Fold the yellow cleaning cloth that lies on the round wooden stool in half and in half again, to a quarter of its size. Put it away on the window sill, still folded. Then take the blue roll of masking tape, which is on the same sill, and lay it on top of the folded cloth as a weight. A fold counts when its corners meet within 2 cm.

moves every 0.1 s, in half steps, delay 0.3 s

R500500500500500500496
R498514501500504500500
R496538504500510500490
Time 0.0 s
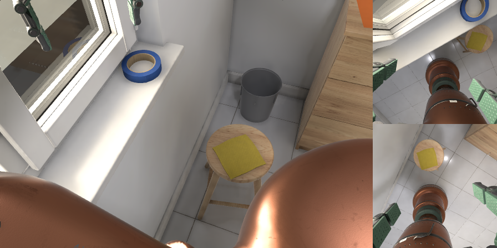C552 R563592413500600500591500540138e637546372 L456576357500600500592500540138e445540273

R489574510500518500500
R485606514500526500487e503520519
R481634516500534500500e497524524
R480648517500538500487e492528529
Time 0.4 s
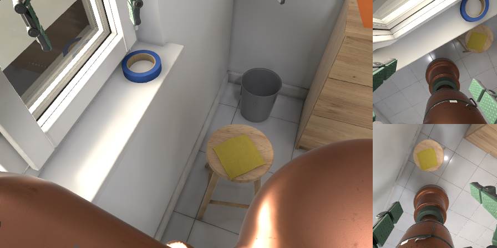C552 R562598414500600500593500536127e638547373 L456576357500600500592500540138e445540273

R478656518500540500500e490544543
R477656521501540502487e487552549
R477658521501540502500e480552548
R477658521501540502486e472546543
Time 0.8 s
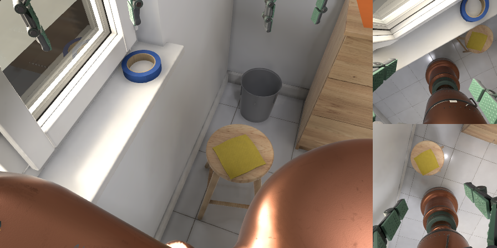C552 R558622417501600500599499515110e636552379 L456576357500600500592500540138e445540273

R478658518501540502500e467552546
R476658519501540502487e468568552
R477658521501540502500e465572551
R477660521501540502487e455572548
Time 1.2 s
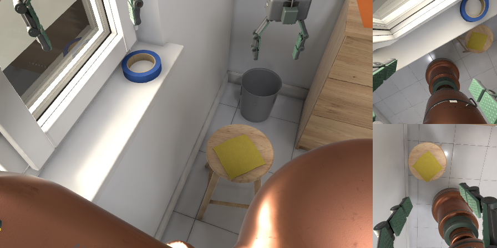C552 R555646420501600500600499494095e633559385 L456576357500600500592500540138e445540273

R477658521501540502500e447568542
R477658521501540502486e447576540
R478658522503540501500e446584539
R478660522503542501487
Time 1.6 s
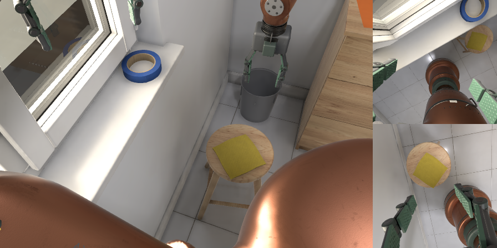C552 R550678424501600499594499467076e622573396 L456576357500600500592500540138e445540273

R478660522503542501500
R477658521503540501487
R477658521503540501500e453620522 L501498497
R477658521504540503486
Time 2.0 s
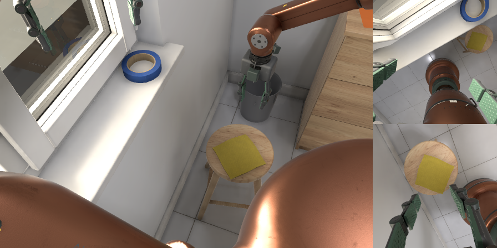C552 R546705428501600499583499445060e612589402 L456576357500600500592500540138e445540273

R478660522504540503500
R476660523504540503488
R478656522503540501500
R477652521503540501491
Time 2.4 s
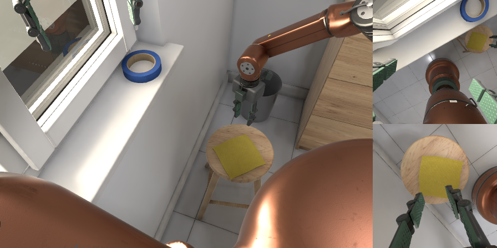C552 R542733431501600499568499426042e603611405 L456576357500600500592500540138e445540273

R480636519503536501500
R481614516503530501500
R488576511504520503500
R492538506
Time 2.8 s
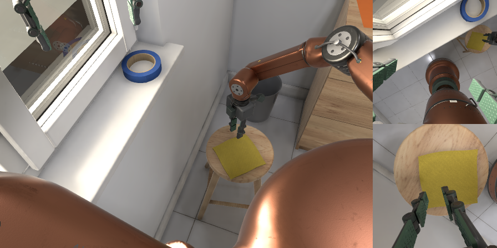C552 R539757434501600499551499414030e596629404 L456576357500600500592500540138e445540273

R498512505
hold
hold
hold
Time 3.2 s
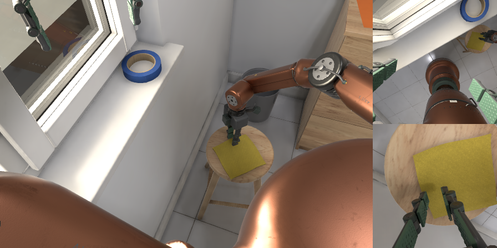C552 R537769436500600500541500409030e591646399 L456576357500600500592500540138e445540273

hold
hold
R501498502
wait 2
R500498500
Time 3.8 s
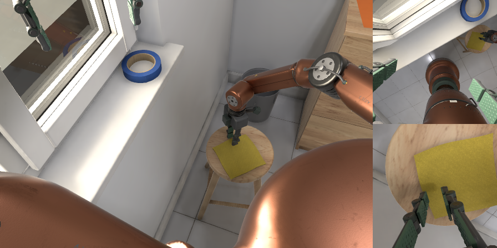C552 R537769436500600500541500409030e591646399 L456576357500600500592500540138e445540273

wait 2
R500500500
R500504500
R500508500
R500512500
R501514502
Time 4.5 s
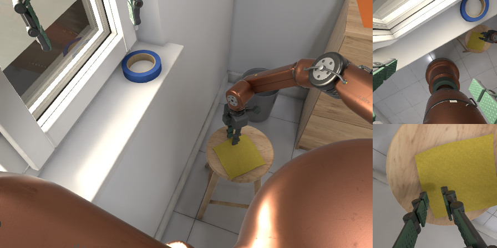C552 R537769436500600500541500409030e591646399 L456576357500600500592500540138e445540273

R501514502
R501514502
R500514500
R500512500
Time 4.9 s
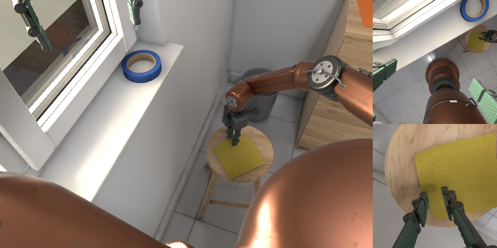C552 R537771437500600500541500409030e590648398 L456576357500600500592500540138e445540273

R501512502
R501512502
R501514502
R500514500
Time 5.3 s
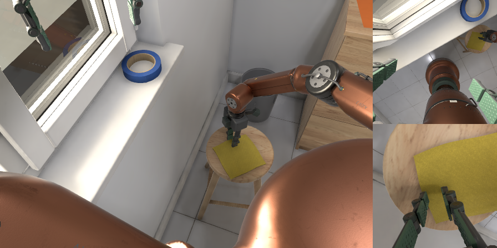C552 R537774437500600500541500409030e590651396 L456576357500600500592500540138e445540273

R500514500
R500512500
R500512500
R501512502
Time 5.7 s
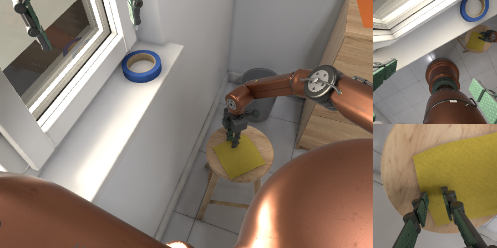C552 R537776437500600500541500409030e589654395 L456576357500600500592500540138e445540273

R500514500
R500514500
R500500500
R502498499
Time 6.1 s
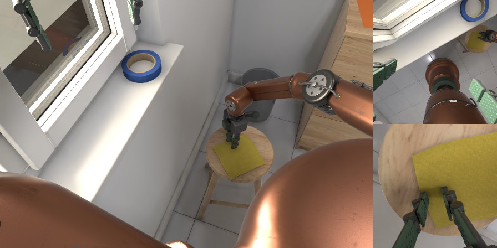C552 R537778437500600500541500409030e588657393 L456576357500600500592500540138e445540273

hold
hold
hold
hold
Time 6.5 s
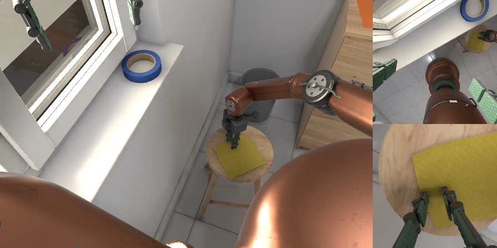C552 R537778437500600500541500409030e588656394 L456576357500600500592500540138e445540273

R500504500500500500490
R502506499500500500490
R502506499500500500490
R502506499
hold
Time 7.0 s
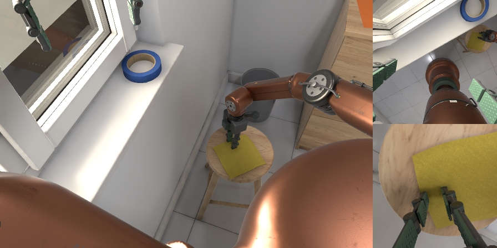C552 R537778437500600500541500409030e588656394 L456576357500600500592500540138e445540273

R502506499499500498490
R501506497499500498490
R501504497500500500491
R501504497500500500493
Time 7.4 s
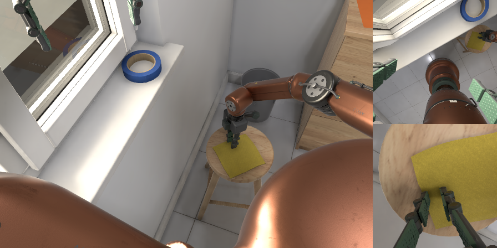C552 R537779437500600500541500409021e588657393 L456576357500600500592500540138e445540273

hold
hold
hold
R507488487508494503500
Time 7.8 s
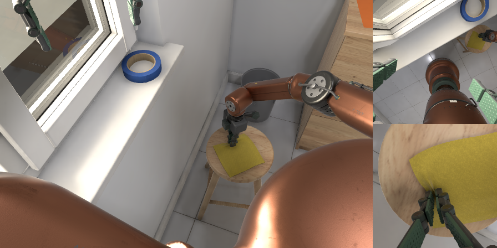C552 R537779437500600500540500409006e588657393 L456576357500600500592500540138e445540273

R513470478514488506500e547426544
R520456465525486510500e554392553
R520452456531488513495e536386545
R520462452533490512500e503394528
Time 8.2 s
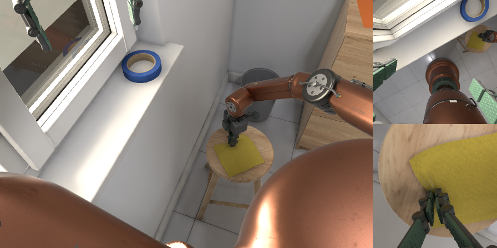C552 R538777436499600504543504410005e591652396 L456576357500600500592500540138e445540273

R519476454529494512500e472416512
R517488462525498510500e455440500
R520494465524500508500e450460494
R519494466529500508500e463480494
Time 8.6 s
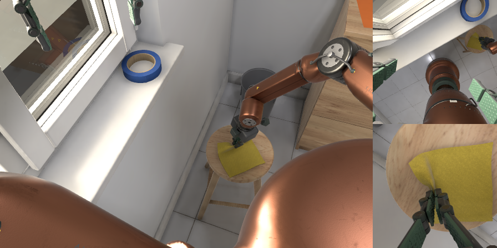C552 R542771429490597523548525416004e594633402 L456576357500600500592500540138e445540273

R517492467532502511500e495502498
R514498466538502512500
R514508461541502515500
R512516462541500515500
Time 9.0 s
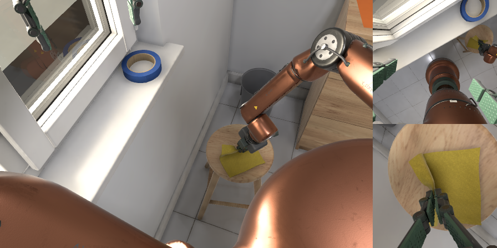C552 R545770423485593535547538420003e588628402 L456576357500600500592500540138e445540273

R511522461536500513500e465566475
R512524467531502509500e384542451
R512522471530502507500e348534434
R512520476530502505500e364546425
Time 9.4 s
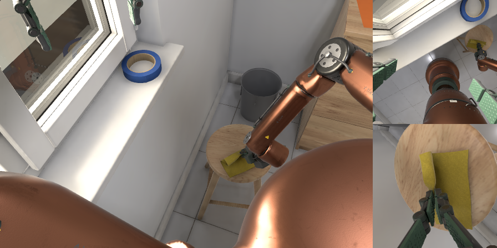C552 R548771416479582554543557430003e593636402 L456576357500600500592500540138e445540273

R511516481525502505500e407550435
R507512487518502504500e450538458
hold
R501500497504500500500
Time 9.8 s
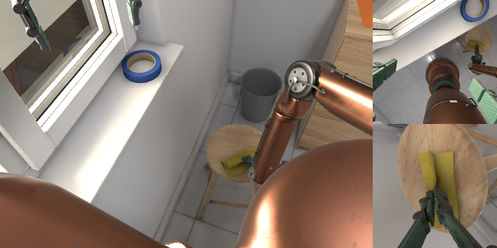C552 R550776411475571566540570440003e574643393 L456576357500600500592500540138e445540273

hold
hold
hold
hold
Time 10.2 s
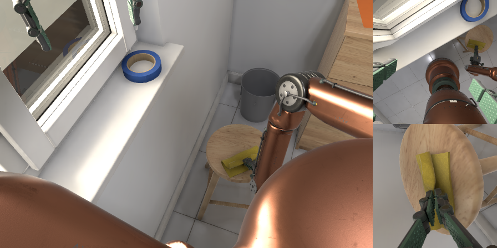C552 R551777410474566570538574444003e567648388 L456576357500600500592500540138e445540273

R503500496
R504500491
R504500491
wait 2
R500500500500500500513
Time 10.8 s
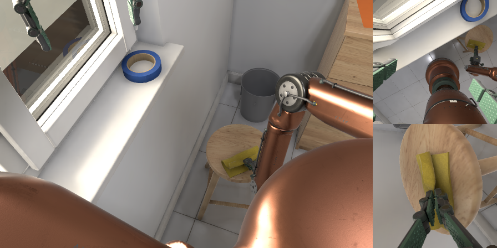C552 R551777409474566570539574445003e567648387 L456576357500600500592500540138e445540273

hold
hold
hold
R502498495
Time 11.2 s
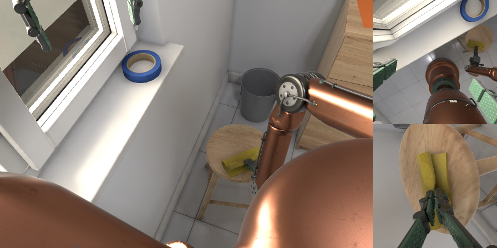C552 R551777408474566570539574445005e567648387 L456576357500600500592500540138e445540273

R512488476496502496500
R520476456490506494503e520476521
R519464453482522496500e528456533
R510458461472538503507
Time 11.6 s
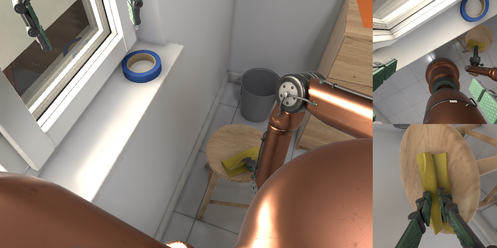C552 R551777408474566570539574445017e567648387 L456576357500600500592500540138e445540273

R494458479467554510500
R484462495465564515504
R476466505464570518500
R474468511465572520503e549448531
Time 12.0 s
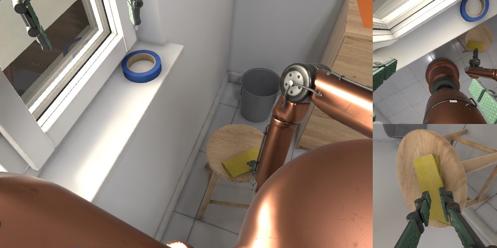C552 R554771401485575565530566431024e572639393 L456576357500600500592500540138e445540273

R472472512465572520500e549458527
R468478512465570520500e552472523
R462492514465570520500e555494519
R457506517464570523500e555516515
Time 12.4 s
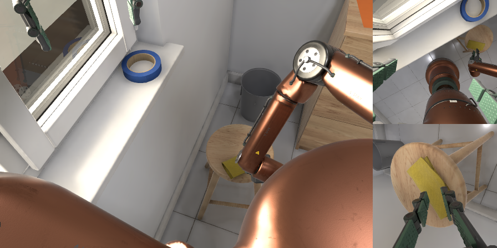C552 R551765401501586551492551414030e580631399 L456576357500600500592500540138e445540273

R454516519464570523500
R452522520466570522500
R452522520468570521500
R456522520468566521500
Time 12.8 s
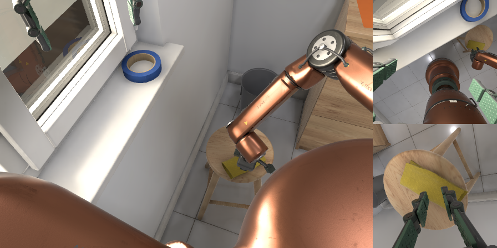C552 R545763403508594533456533417030e587630401 L456576357500600500592500540138e445540273

R462518517473556518500
R471516514479544515500
R481510507487528509500
hold
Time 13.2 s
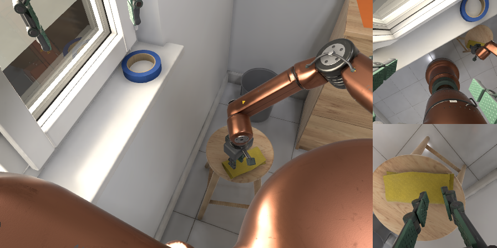C552 R536767406505600508419508442030e596642401 L456576357500600500592500540138e445540273

hold
R500500500
hold
hold
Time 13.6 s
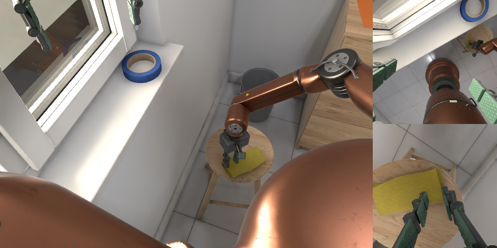C552 R533769408501600499410500456030e598646400 L456576357500600500592500540138e445540273

hold
hold
R501500497
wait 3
R500500500
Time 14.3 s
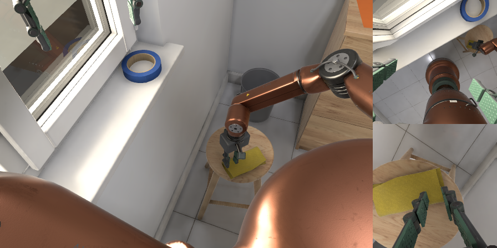C552 R533769408500600500411500455030e598646400 L456576357500600500592500540138e445540273

R502504499
R501508497
R502512495
R502514495
R502514495
R502514495
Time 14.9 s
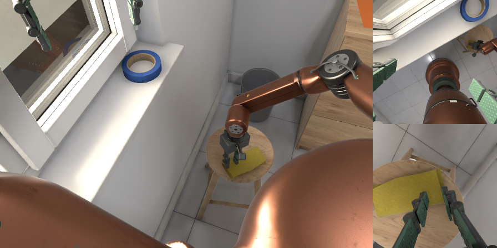C552 R533770407500600500410500455030e598646400 L456576357500600500592500540138e445540273

R500514496
R501514497
R501512497
R503512496
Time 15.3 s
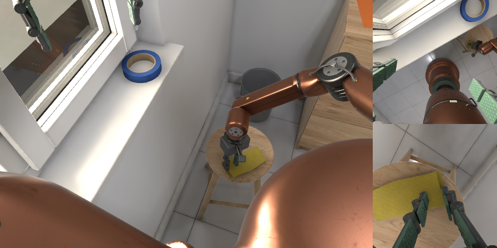C552 R533773406500600500411500455030e597648399 L456576357500600500592500540138e445540273

R503512496
R501514497
R501514497
R500514500
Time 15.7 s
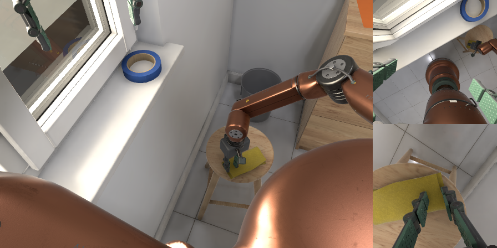C552 R534775406500600500411500455030e597650399 L456576357500600500592500540138e445540273

R500512500
R500512500
R500514500
R500498500
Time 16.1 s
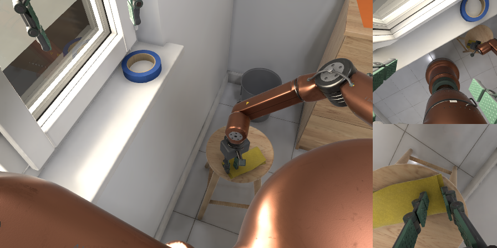C552 R534778406500600500411500455030e596652398 L456576357500600500592500540138e445540273

hold
hold
hold
hold
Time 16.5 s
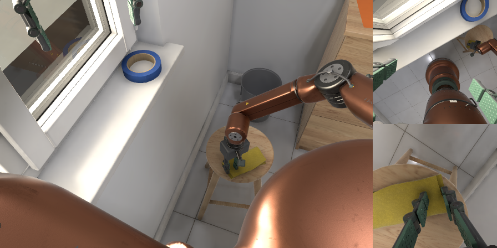C552 R534778406500600500411500455030e596652397 L456576357500600500592500540138e445540273

hold
R502504499500500500490
R502506499500500500490
R502508499500500500490
R499506498501500502490
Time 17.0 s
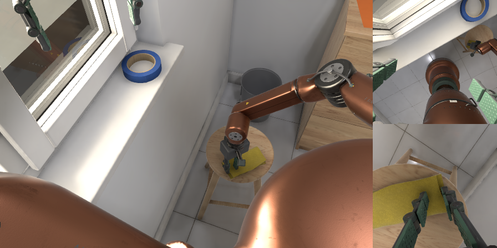C552 R534778406500600500411500455030e596652398 L456576357500600500592500540138e445540273

R499504498501500502490
R499504498500500500492
R500504500500500500494
R499504498500500500495
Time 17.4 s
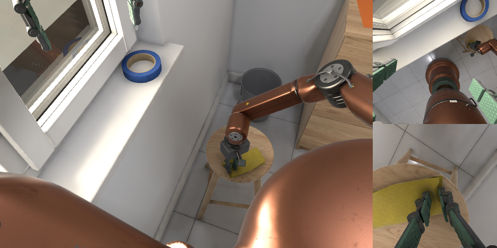C552 R534778406500600500410500455014e596652398 L456576357500600500592500540138e445540273

R501504497500500500495
hold
hold
R513486504496500509500
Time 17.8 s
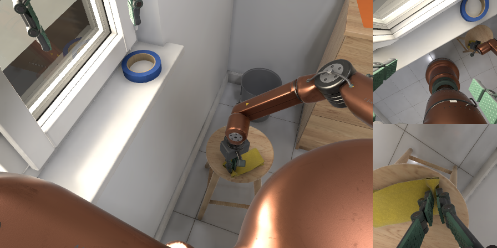C552 R534778406500600500410500456008e596652398 L456576357500600500592500540138e445540273

R526470512490500516500
R542458521485500528500
R548456523481500534500
R550466524481500539500
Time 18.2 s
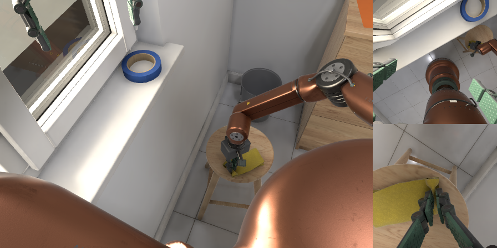C552 R535776406497600499410496456007e601651399 L456576357500600500592500540138e445540273

R548478523481500539500
R548486523481500539500
R546490524480500541500
R547492526480500541500
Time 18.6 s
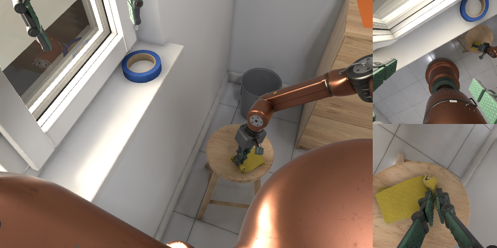C552 R542770410480597489413477457007e618650400 L456576357500600500592500540138e445540273

R548496525482500540500
R548504525482502540500
R548514525482502540500
R548524523482502540500
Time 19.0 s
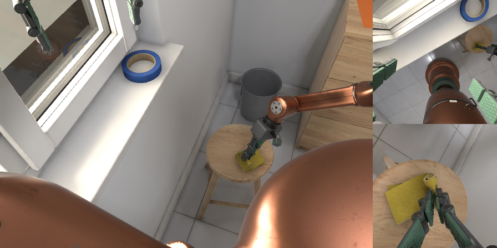C552 R551769414456587477422450461007e641661391 L457576357500600500592500540138e445540273

R546528524482500540500
R539526519486500534500
R530518514488502526500
R517510507494502514500
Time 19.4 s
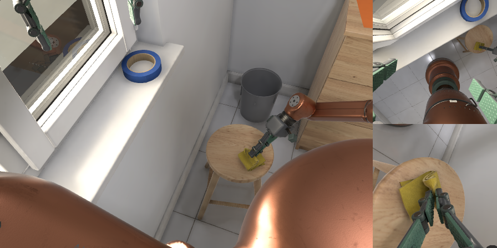C552 R558771418440574469434432467006e644671384 L457576357500600500592500540138e445540273

R508504503
hold
R502500499500500500500
hold
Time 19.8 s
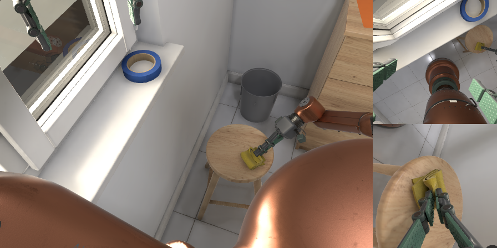C552 R563774421430562465445421473006e637681379 L456576357500600500592500540138e445540273

R500500500
hold
hold
R500500500500500500514
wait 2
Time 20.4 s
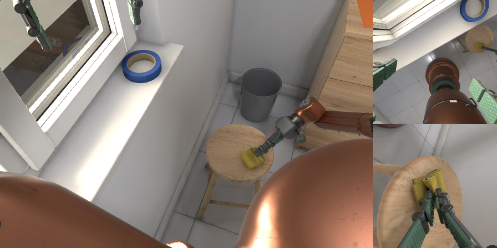C552 R564774420430562465445421473006e637681379 L456576357500600500592500540138e445540273

hold
R503498501
R521488510503500496500
R541476520506498490505
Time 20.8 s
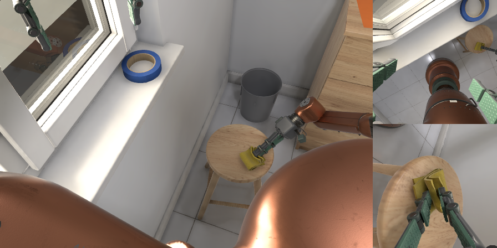C552 R564774421430562465445421473020e637681379 L456576357500600500592500540138e445540273

R550466524517484485500
R540460518527466482513
R517462507536448482500
R499468498538438483520
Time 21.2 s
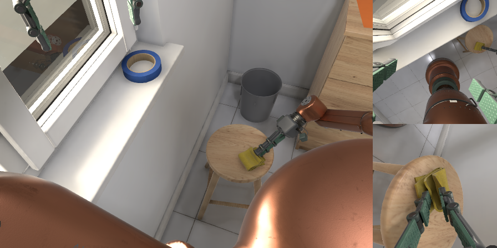C552 R568772423432565466442424471020e642677380 L456576357500600500592500540138e445540273

R487472493539432485500
R484474490538432486516
R482478491538432486500
R479482490538432487500
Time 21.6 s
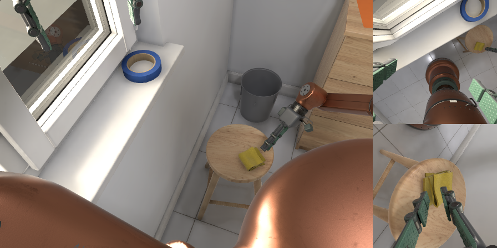C552 R571767424447577464447437444030e645668386 L456576357500600500592500540138e445540273

R474492488538432487500
R470500486538432487500
R467508483538432486500
R465510484538432486500
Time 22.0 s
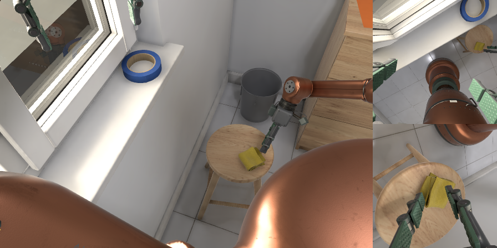C552 R568763422469589466472458414046e641659392 L457576357500600500592500540138e445540273

R465510484538434486500e444464526
R467510488537438488500e445466523
R471508488530446489500
R478506491525458492500
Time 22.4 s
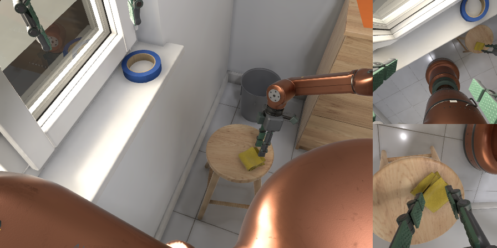C552 R562764419490598482513483402046e631651398 L456576357500600500592500540138e445540273

R486502494515474495500
hold
hold
hold
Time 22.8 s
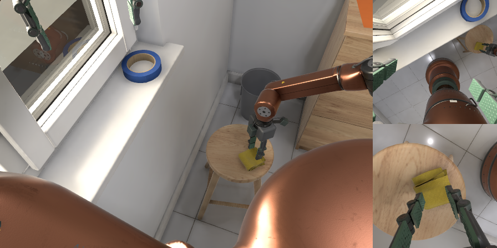C552 R557766418499600497540498408046e625647401 L456576357500600500592500540138e445540273

R502506517500500500494
R501512533500500500490
R502520544
R500524540
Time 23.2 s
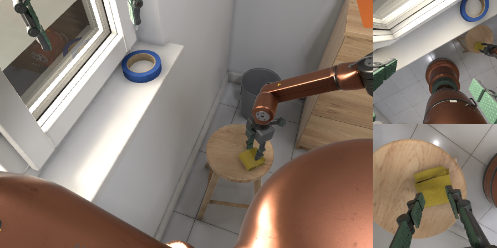C552 R556766417500600500545500411046e623647401 L456576357500600500592500540138e445540273

R499528530
R499532516
R500532504
R501528502
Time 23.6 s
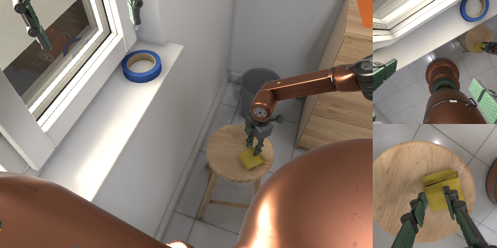C552 R557769424500600500545500411036e622650400 L456576357500600500592500540138e445540273

R500516500
hold
hold
hold
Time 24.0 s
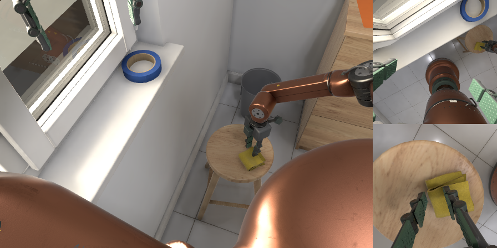C552 R556774426500600500545500411036e619654399 L456576357500600500592500540138e445540273

R503504496500500500488
R504506494500500500464
R504506494
hold
hold
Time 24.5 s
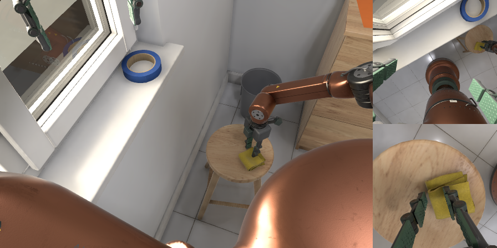C552 R556775426500600500545500411036e619655398 L456576357500600500592500540138e445540273

hold
hold
hold
hold
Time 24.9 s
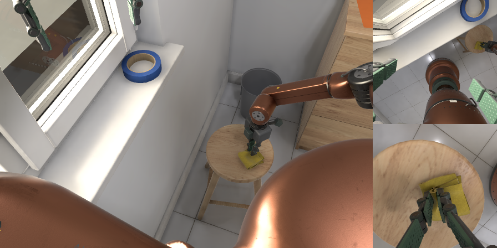C552 R557776425500600500545500411008e619655398 L456576357500600500592500540138e445540273

hold
R505492502
R512486505
R518486509
R520490508
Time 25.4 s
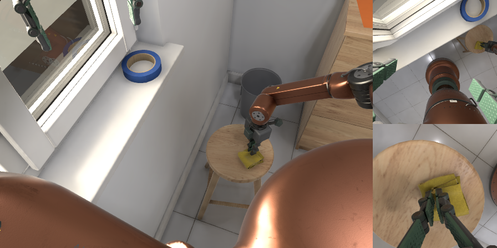C552 R557776425500600500545500411006e619655398 L456576357500600500592500540138e445540273

R514496506
hold
hold
hold
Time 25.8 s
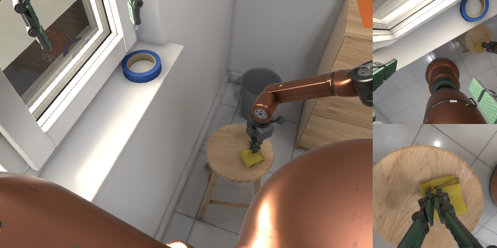C552 R560774426500600500545500411006e622653399 L456576357500600500592500540138e445540273

hold
R504498504
R508498507
R508500507
hold
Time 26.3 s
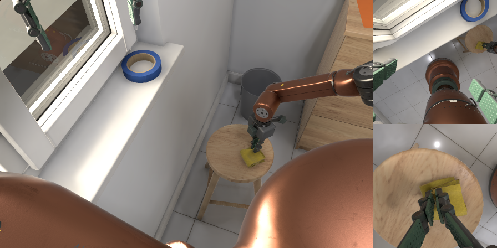C552 R560774426500600500545500411006e622653399 L456576357500600500592500540138e445540273

R501500502
R500498500500500500516
hold
hold
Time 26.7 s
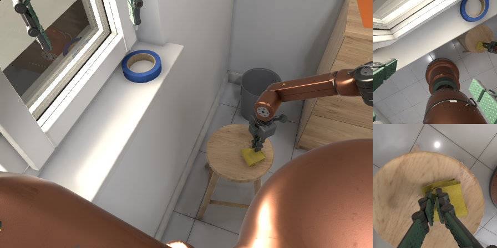C552 R561774427500600500545500411006e623653399 L456576357500600500592500540138e445540273

hold
R500498500500500500520
R497486499
R494472496500500500520
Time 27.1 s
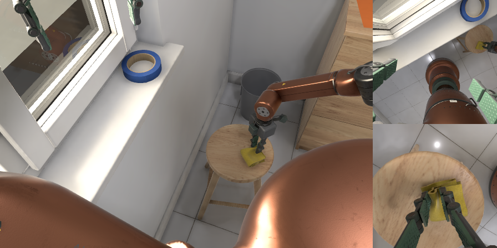C552 R561774427500600500545500411023e623653399 L456576357500600500592500540138e445540273

R489464488
R488464477
R489470470
R489476470
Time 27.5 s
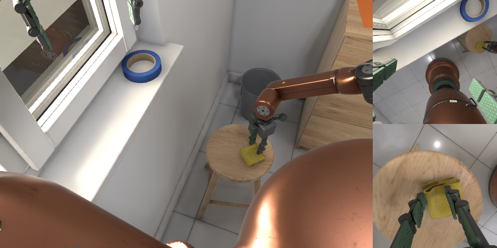C552 R560770427500600500545500411046e624651400 L456576357500600500592500540138e445540273

R494486479
hold
hold
hold
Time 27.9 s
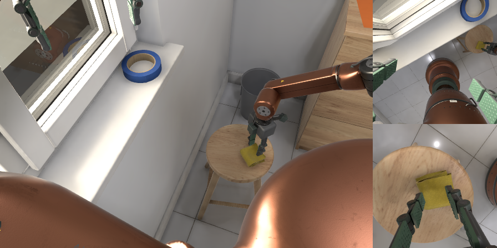C552 R559766422500600500545500411046e625648400 L456576357500600500592500540138e445540273

R499502498
R501506497500502500500
R501512497
R502514499500504500500
R499514498
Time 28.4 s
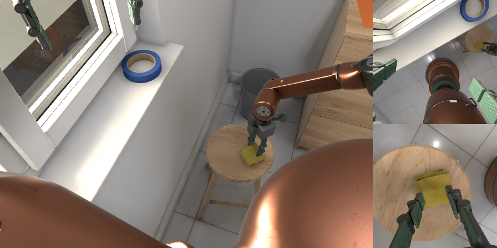C552 R558766422500600500545500410046e625647401 L456576357500600500592500540138e445540273

R499512498500504500500
R499512498
R501514497500504500500
R501514497
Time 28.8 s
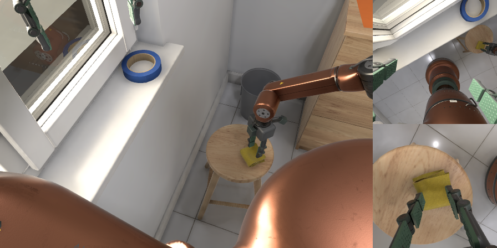C552 R558768421500600500543500410046e624649400 L456576357500600500592500540138e445540273

R501514497
R500512500500502500500
R500512500500504500500
R499512498
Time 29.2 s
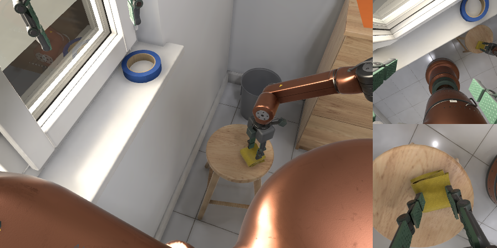C552 R559771421500600500541500409046e623650400 L456576357500600500592500540138e445540273

R501512497
R501514497
R502514499
R500514500
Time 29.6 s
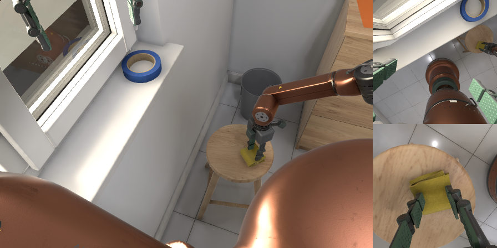C552 R558773421500600499539499408046e623652399 L456576357500600500592500540138e445540273

R500514500
R500514500
R500514500
R500498500
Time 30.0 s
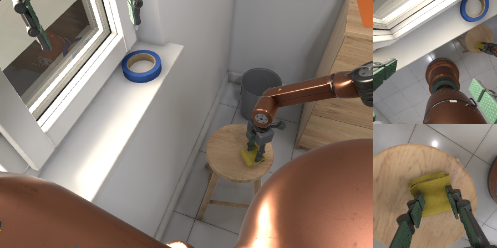C552 R558775421500600499539499408046e622654399 L456576357500600500592500540138e445540273

hold
hold
hold
hold
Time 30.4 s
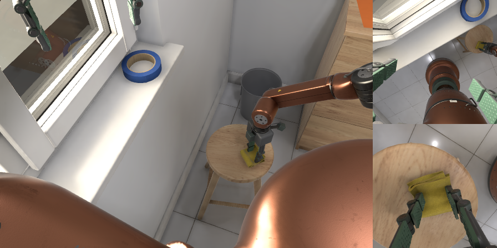C552 R558776421500600500539500408046e622654398 L456576357500600500592500540138e445540273

hold
R502506499500502500490
R502510499500502500490
R502510499500500500490
R500508500500500500490
R502506499500500500490
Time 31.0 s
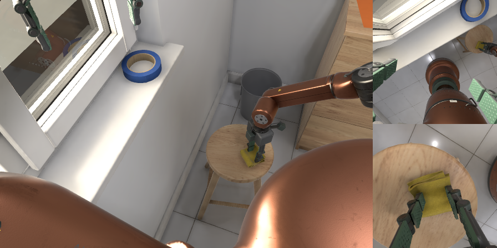C552 R558776421500600500539500408041e622655398 L456576357500600500592500540138e445540273

R502506499500500500490
R502506499500500500490
R502506499500500500490
R502506499500500500490
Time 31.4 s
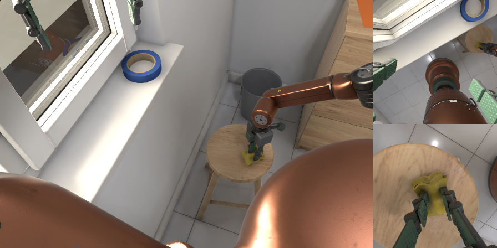C552 R558776421500600500539500408024e621655398 L456576357500600500592500540138e445540273

R502506499500500500491
R502504499500500500492
R502504499500500500493
R502504499500500500493
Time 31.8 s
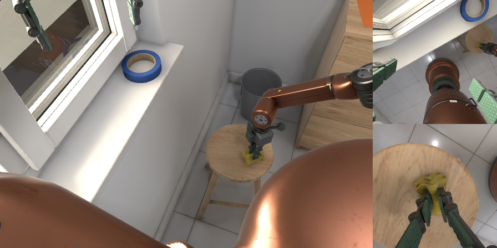C552 R558776421500600500539500408015e621655398 L456576357500600500592500540138e445540273

R502500499500500500494 L501500497
R502478499 L505508479e483512484
R498450496502498499500 L508514458e468524467
R486412489504486498500 L510522436e457534455
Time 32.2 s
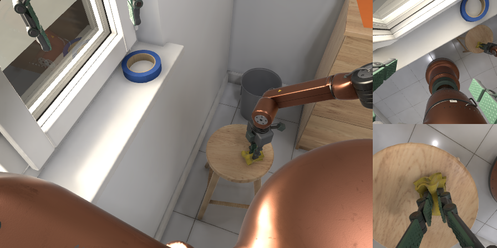C552 R558776421500600500539500408013e622655398 L456576357500600500592500540138e445540273

R467384474506474499500 L510522428e452540450
R450372463508458498500 L510524423
R435370452509446500500 L511526425e459542449
R427372445511436499500 L513526424e461544450
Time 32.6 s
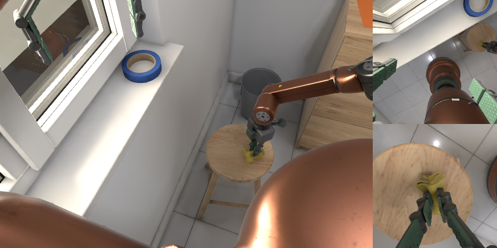C552 R557767420500600502543502410013e624650400 L458579350500600500591500540138e441543269

R425374444513434498500 L513526424e462548456
R424374442513434498500 L513526424e467546456
R422376443513434498500 L513526424e470544455
R422374443513434500500 L514526426e474544457
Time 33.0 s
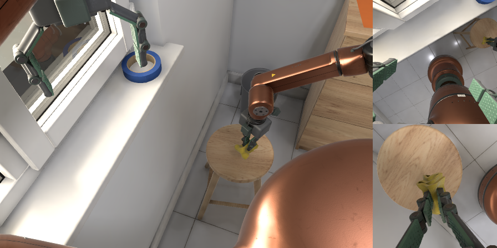C552 R545742410498600509572508432012e621631405 L460584335499600501592500540138e432553257

R422376443513432500500 L514524426e477544458
R424376442513434500500 L512522431
R424376442513434498500 L510520441
R425374444513436498500 L507512461
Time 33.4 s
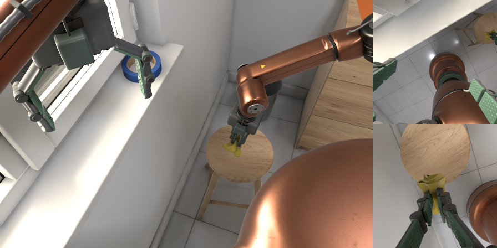C552 R531720401493598516593512466012e613618406 L462588322499600501591500540138e427561249

R426372446513438498500
R428372447512440501500 L502500495
R431370448512440501500
R431370448512440501500e461428480
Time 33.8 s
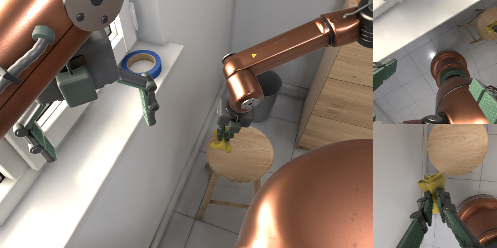C552 R518698391487597519599513505011e604605405 L464591314500600500592500540138e425565244

R432368449511440499500e464426478
R432368449512442501500
R432368449512442501500
R434368448513442500500
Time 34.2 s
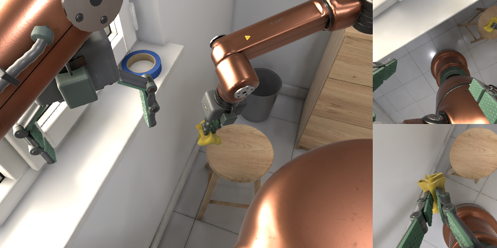C552 R506675382479596520591511540011e597592402 L464591314500600500592500540138e425565244

R432368449513442500500
R431370448512442501500
R429370448512442501500
R418378458512444501500
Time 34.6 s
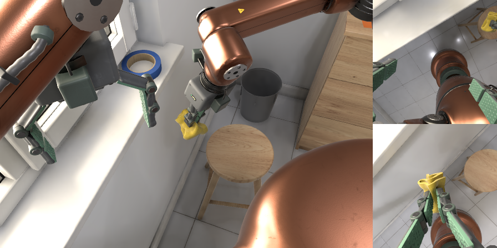C552 R495655374473594519575508566010e592584398 L464591314500600500592500540138e425565244

R402392471512450501500
R381430500507464501500
R367466525505480502500
R365504544504492503495
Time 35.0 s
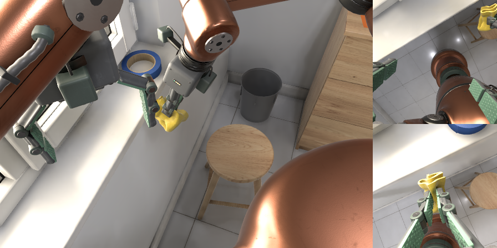C552 R482633366468593515548502588010e584576393 L464591314500600500592500540138e425565244

R378530546
R416548533502500504500 L502500499
R454556521
R485542510502500504500
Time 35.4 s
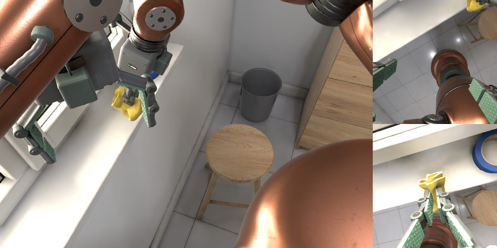C552 R457628370467593513536500593009e563579383 L464591314500600500592500540138e425565244

hold
hold
hold
hold
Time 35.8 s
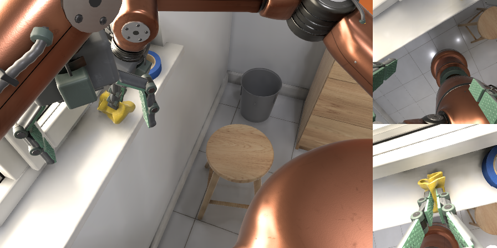C552 R451635373465593514536500593009e559583382 L464591314500600500592500540138e425565244

hold
hold
L502498499
hold
R502500499500498500500
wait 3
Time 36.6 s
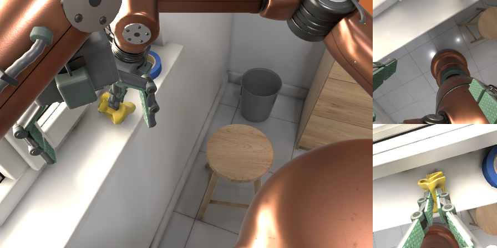C552 R451636373465593514537500593009e559583382 L464591314500600500592500540138e425565244

R500500500
R500506500
R502510499
R502514499
R502512499
R501512502
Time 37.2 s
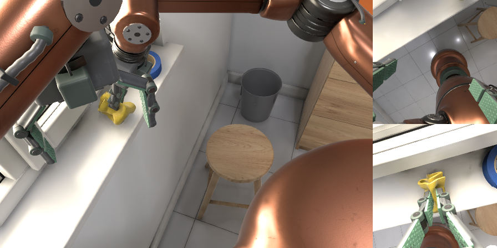C552 R451636373465593513536500593009e559584382 L464591314500600500592500540138e425565244

R500512500
R500514500e502496499
R502514499e500498500
R502512499
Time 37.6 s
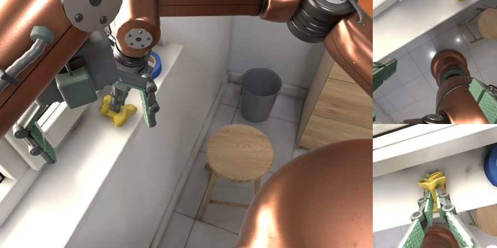C552 R451639373465593513536500593009e559585383 L464591314500600500592500540138e425565244

R502512499
R502512499
R500514500
R500514500
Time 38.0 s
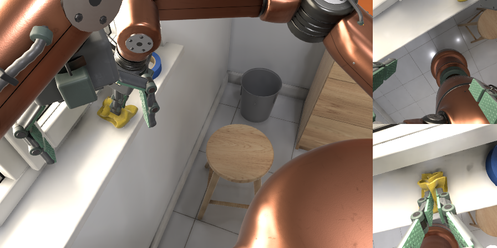C552 R451641373465593513536500593009e559585383 L464591314500600500592500540138e425565244

R500516500
R500498500
hold
hold
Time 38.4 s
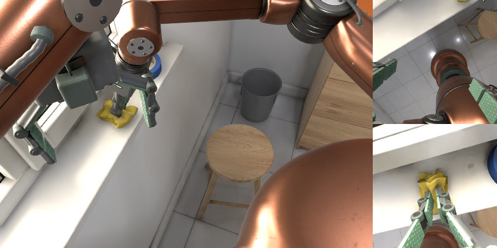C552 R451643373465593513536500593009e559586383 L464591314500600500592500540138e425565244

hold
R502500499
hold
R502502499500500500527
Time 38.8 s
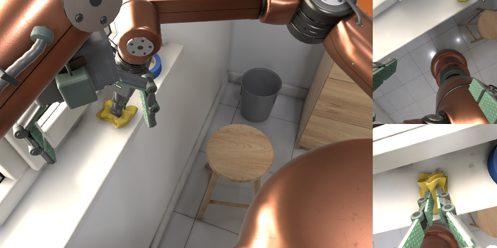C552 R451643373465593513536500593009e559586383 L464591314500600500592500540138e425565244

R502500499
R503498501
R503496501
hold
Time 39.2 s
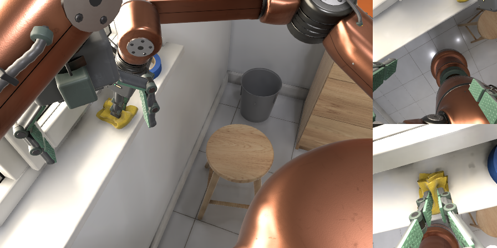C552 R451643373465593513536500593015e559586383 L464591314500600500592500540138e425565244

hold
R500500500
hold
R500498500500500500517
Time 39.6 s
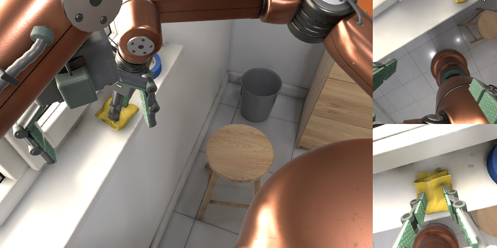C552 R452642373465593513536500593036e559585383 L464591314500600500592500540138e425565244

R504480498
R506456499500500500540
R514436515501504502540
R522430538500508500540
R528450569500512500540
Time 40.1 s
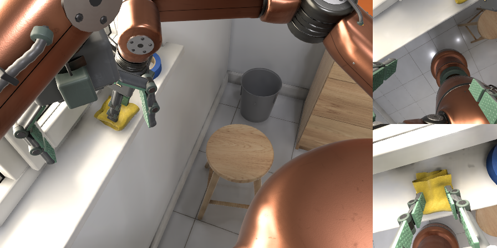C552 R452639373465593513536500593053e560584383 L464591314500600500592500540138e425565244

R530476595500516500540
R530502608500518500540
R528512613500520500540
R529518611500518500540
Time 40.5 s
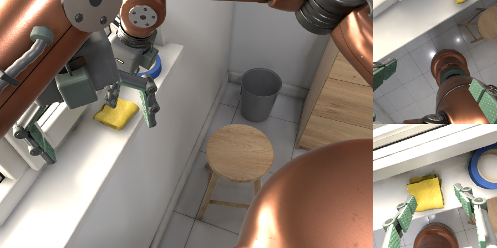C552 R456630382466593516542500591089e564580384 L464591314500600500592500540138e425565244

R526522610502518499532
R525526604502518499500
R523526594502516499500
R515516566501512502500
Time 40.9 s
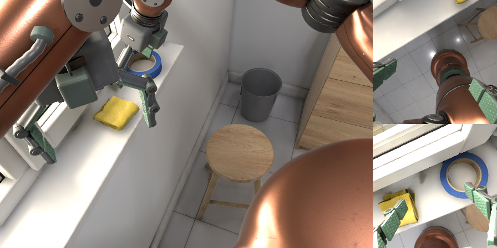C552 R461633402468593519552500586124e568584388 L464591314500600500592500540138e425565244

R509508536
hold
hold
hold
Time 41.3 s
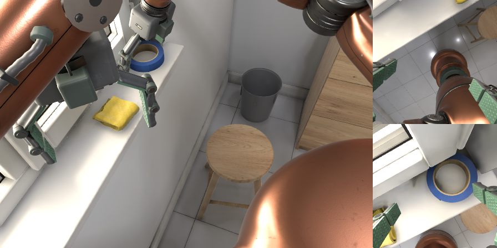C552 R463636415469593521558500582138e569587390 L464591314500600500592500540138e425565244

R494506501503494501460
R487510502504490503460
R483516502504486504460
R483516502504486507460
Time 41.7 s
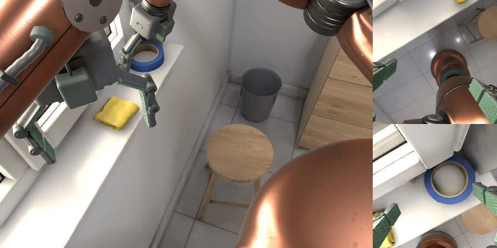C552 R463636415469593522558500581138e570586390 L464591314500600500592500540138e425565244

R486520503503490505460
R488520504502492504460
R489520505501496502460
R489520505501498502460
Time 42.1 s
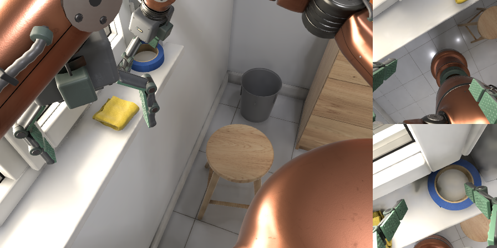C552 R461639416465591521551500586111e569589391 L464591314500600500592500540138e425565244

R489522505501500502460
R491520505501500502460
R495514503500500500464
hold
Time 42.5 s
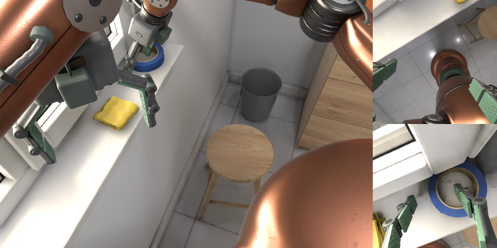C552 R458643417463591521549500587070e568592391 L464591314500600500592500540138e425565244

hold
R502498499500500500465
hold
hold
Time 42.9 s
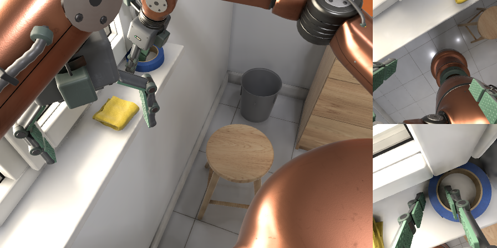C552 R457645417463591521549500587039e568593391 L464591314500600500592500540138e425565244

hold
hold
hold
hold
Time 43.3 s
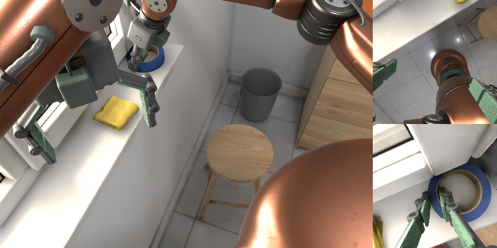C552 R458645417463591521549500587019e568593391 L464591314500600500592500540138e425565244

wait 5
R525490492
R546478479
R549448464
R533426445
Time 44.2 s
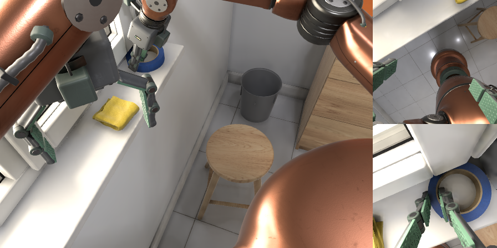C552 R458645417463591521549500587018e568593392 L464591314500600500592500540138e425565244

R500428420
R470452396
R454476378
R449488373
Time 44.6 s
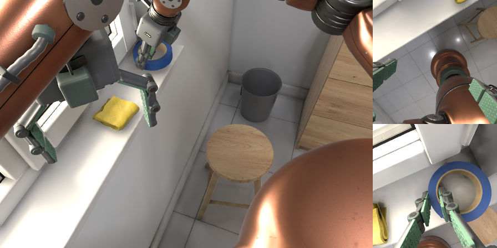C552 R465638412463590521550500587018e575588394 L464591314500600500592500540138e425565244

R451492372
R450494375
R448498376
R449506382
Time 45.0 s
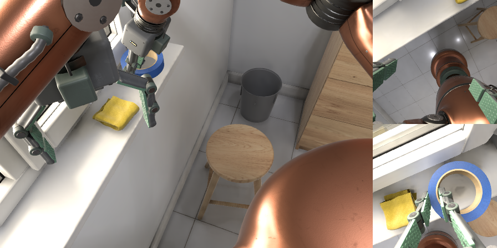C552 R458632393464591521550500587018e568582388 L464591314500600500592500540138e425565244

R458516403
R468524431
R482522464
Re491498491
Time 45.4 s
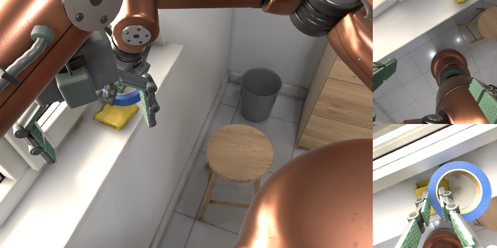C552 R449632371464591521550500587018e557579379 L464591314500600500592500540138e425565244

R498502496
hold
hold
R499510498
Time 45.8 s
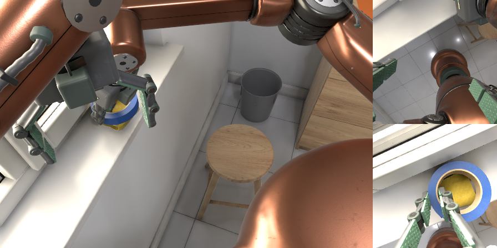C552 R445636363463591521550500587018e552579374 L464591314500600500592500540138e425565244

R497520499
R499526498
R500522500
R503514501
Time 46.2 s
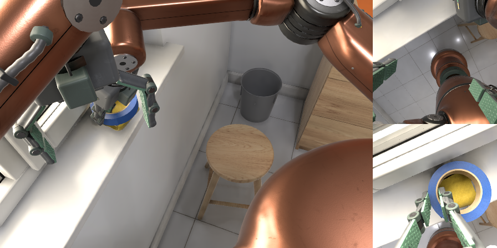C552 R445636362463591521549500587018e552579374 L464591314500600500592500540138e425565244

R503508501
hold
R500500500
hold
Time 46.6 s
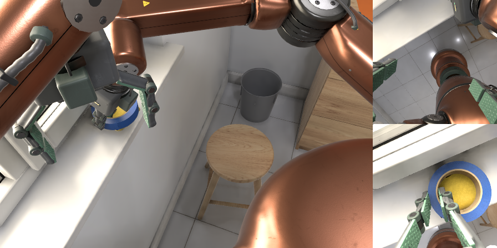C552 R444640362463591521549500587018e552581374 L464591314500600500592500540138e425565244

R500498500500500500524
hold
hold
R502500499
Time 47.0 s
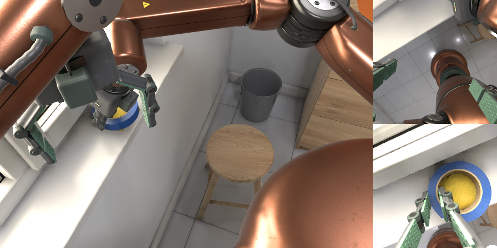C552 R444640362463591521549500587020e551581375 L464591314500600500592500540138e425565244

hold
hold
R502496499
R504480498
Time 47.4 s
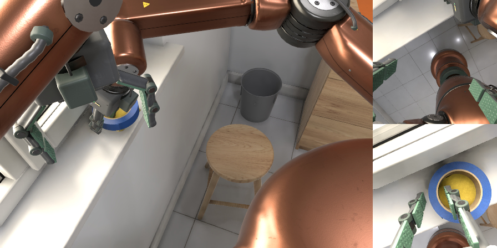C552 R444640362463591521549500587042e551581374 L464591314500600500592500540138e425565244

R512458496500500500517
R527436495
R545426495500500500540
R564424499500500500540
R579430501500500500540
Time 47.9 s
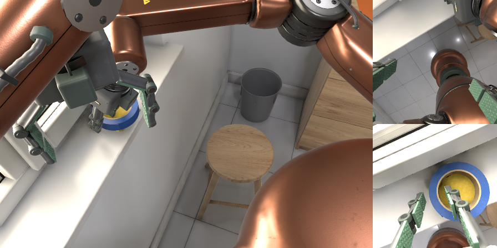C552 R445637362463591521549500587043e552579374 L464591314500600500592500540138e425565244

R585438504500500500540
R582442503500500500540
R569454503499500498540
R552464501499500498540
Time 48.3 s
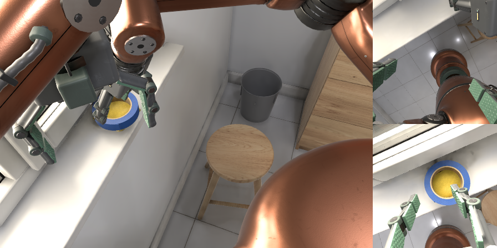C552 R456624362463590521549500587077e564570379 L464591314500600500592500540138e425565244

R531480500499500498539
hold
hold
hold
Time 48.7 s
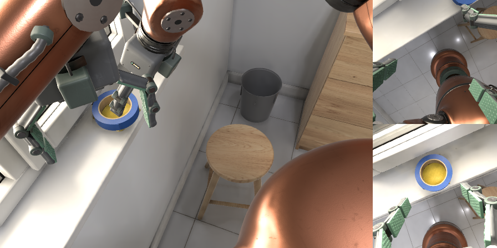C552 R467616362462590521549500587108e571567382 L464591314500600500592500540138e425565244

hold
hold
hold
hold
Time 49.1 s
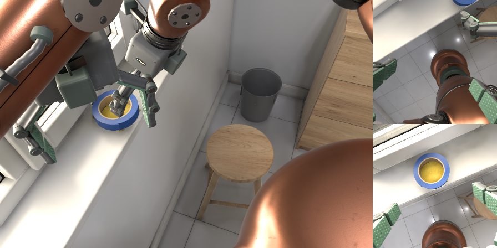C552 R468615362463590521549500587138e573566382 L464591314500600500592500540138e425565244

hold
hold
hold
hold
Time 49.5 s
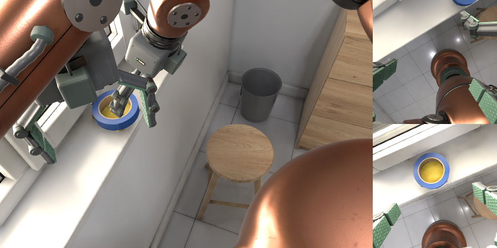C552 R468615362463590521549500587138e572566382 L464591314500600500592500540138e425565244

hold
hold
hold
hold
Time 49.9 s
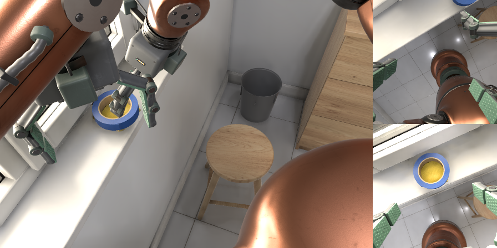C552 R468615362463590521549500587138e572566382 L464591314500600500592500540138e425565244

done
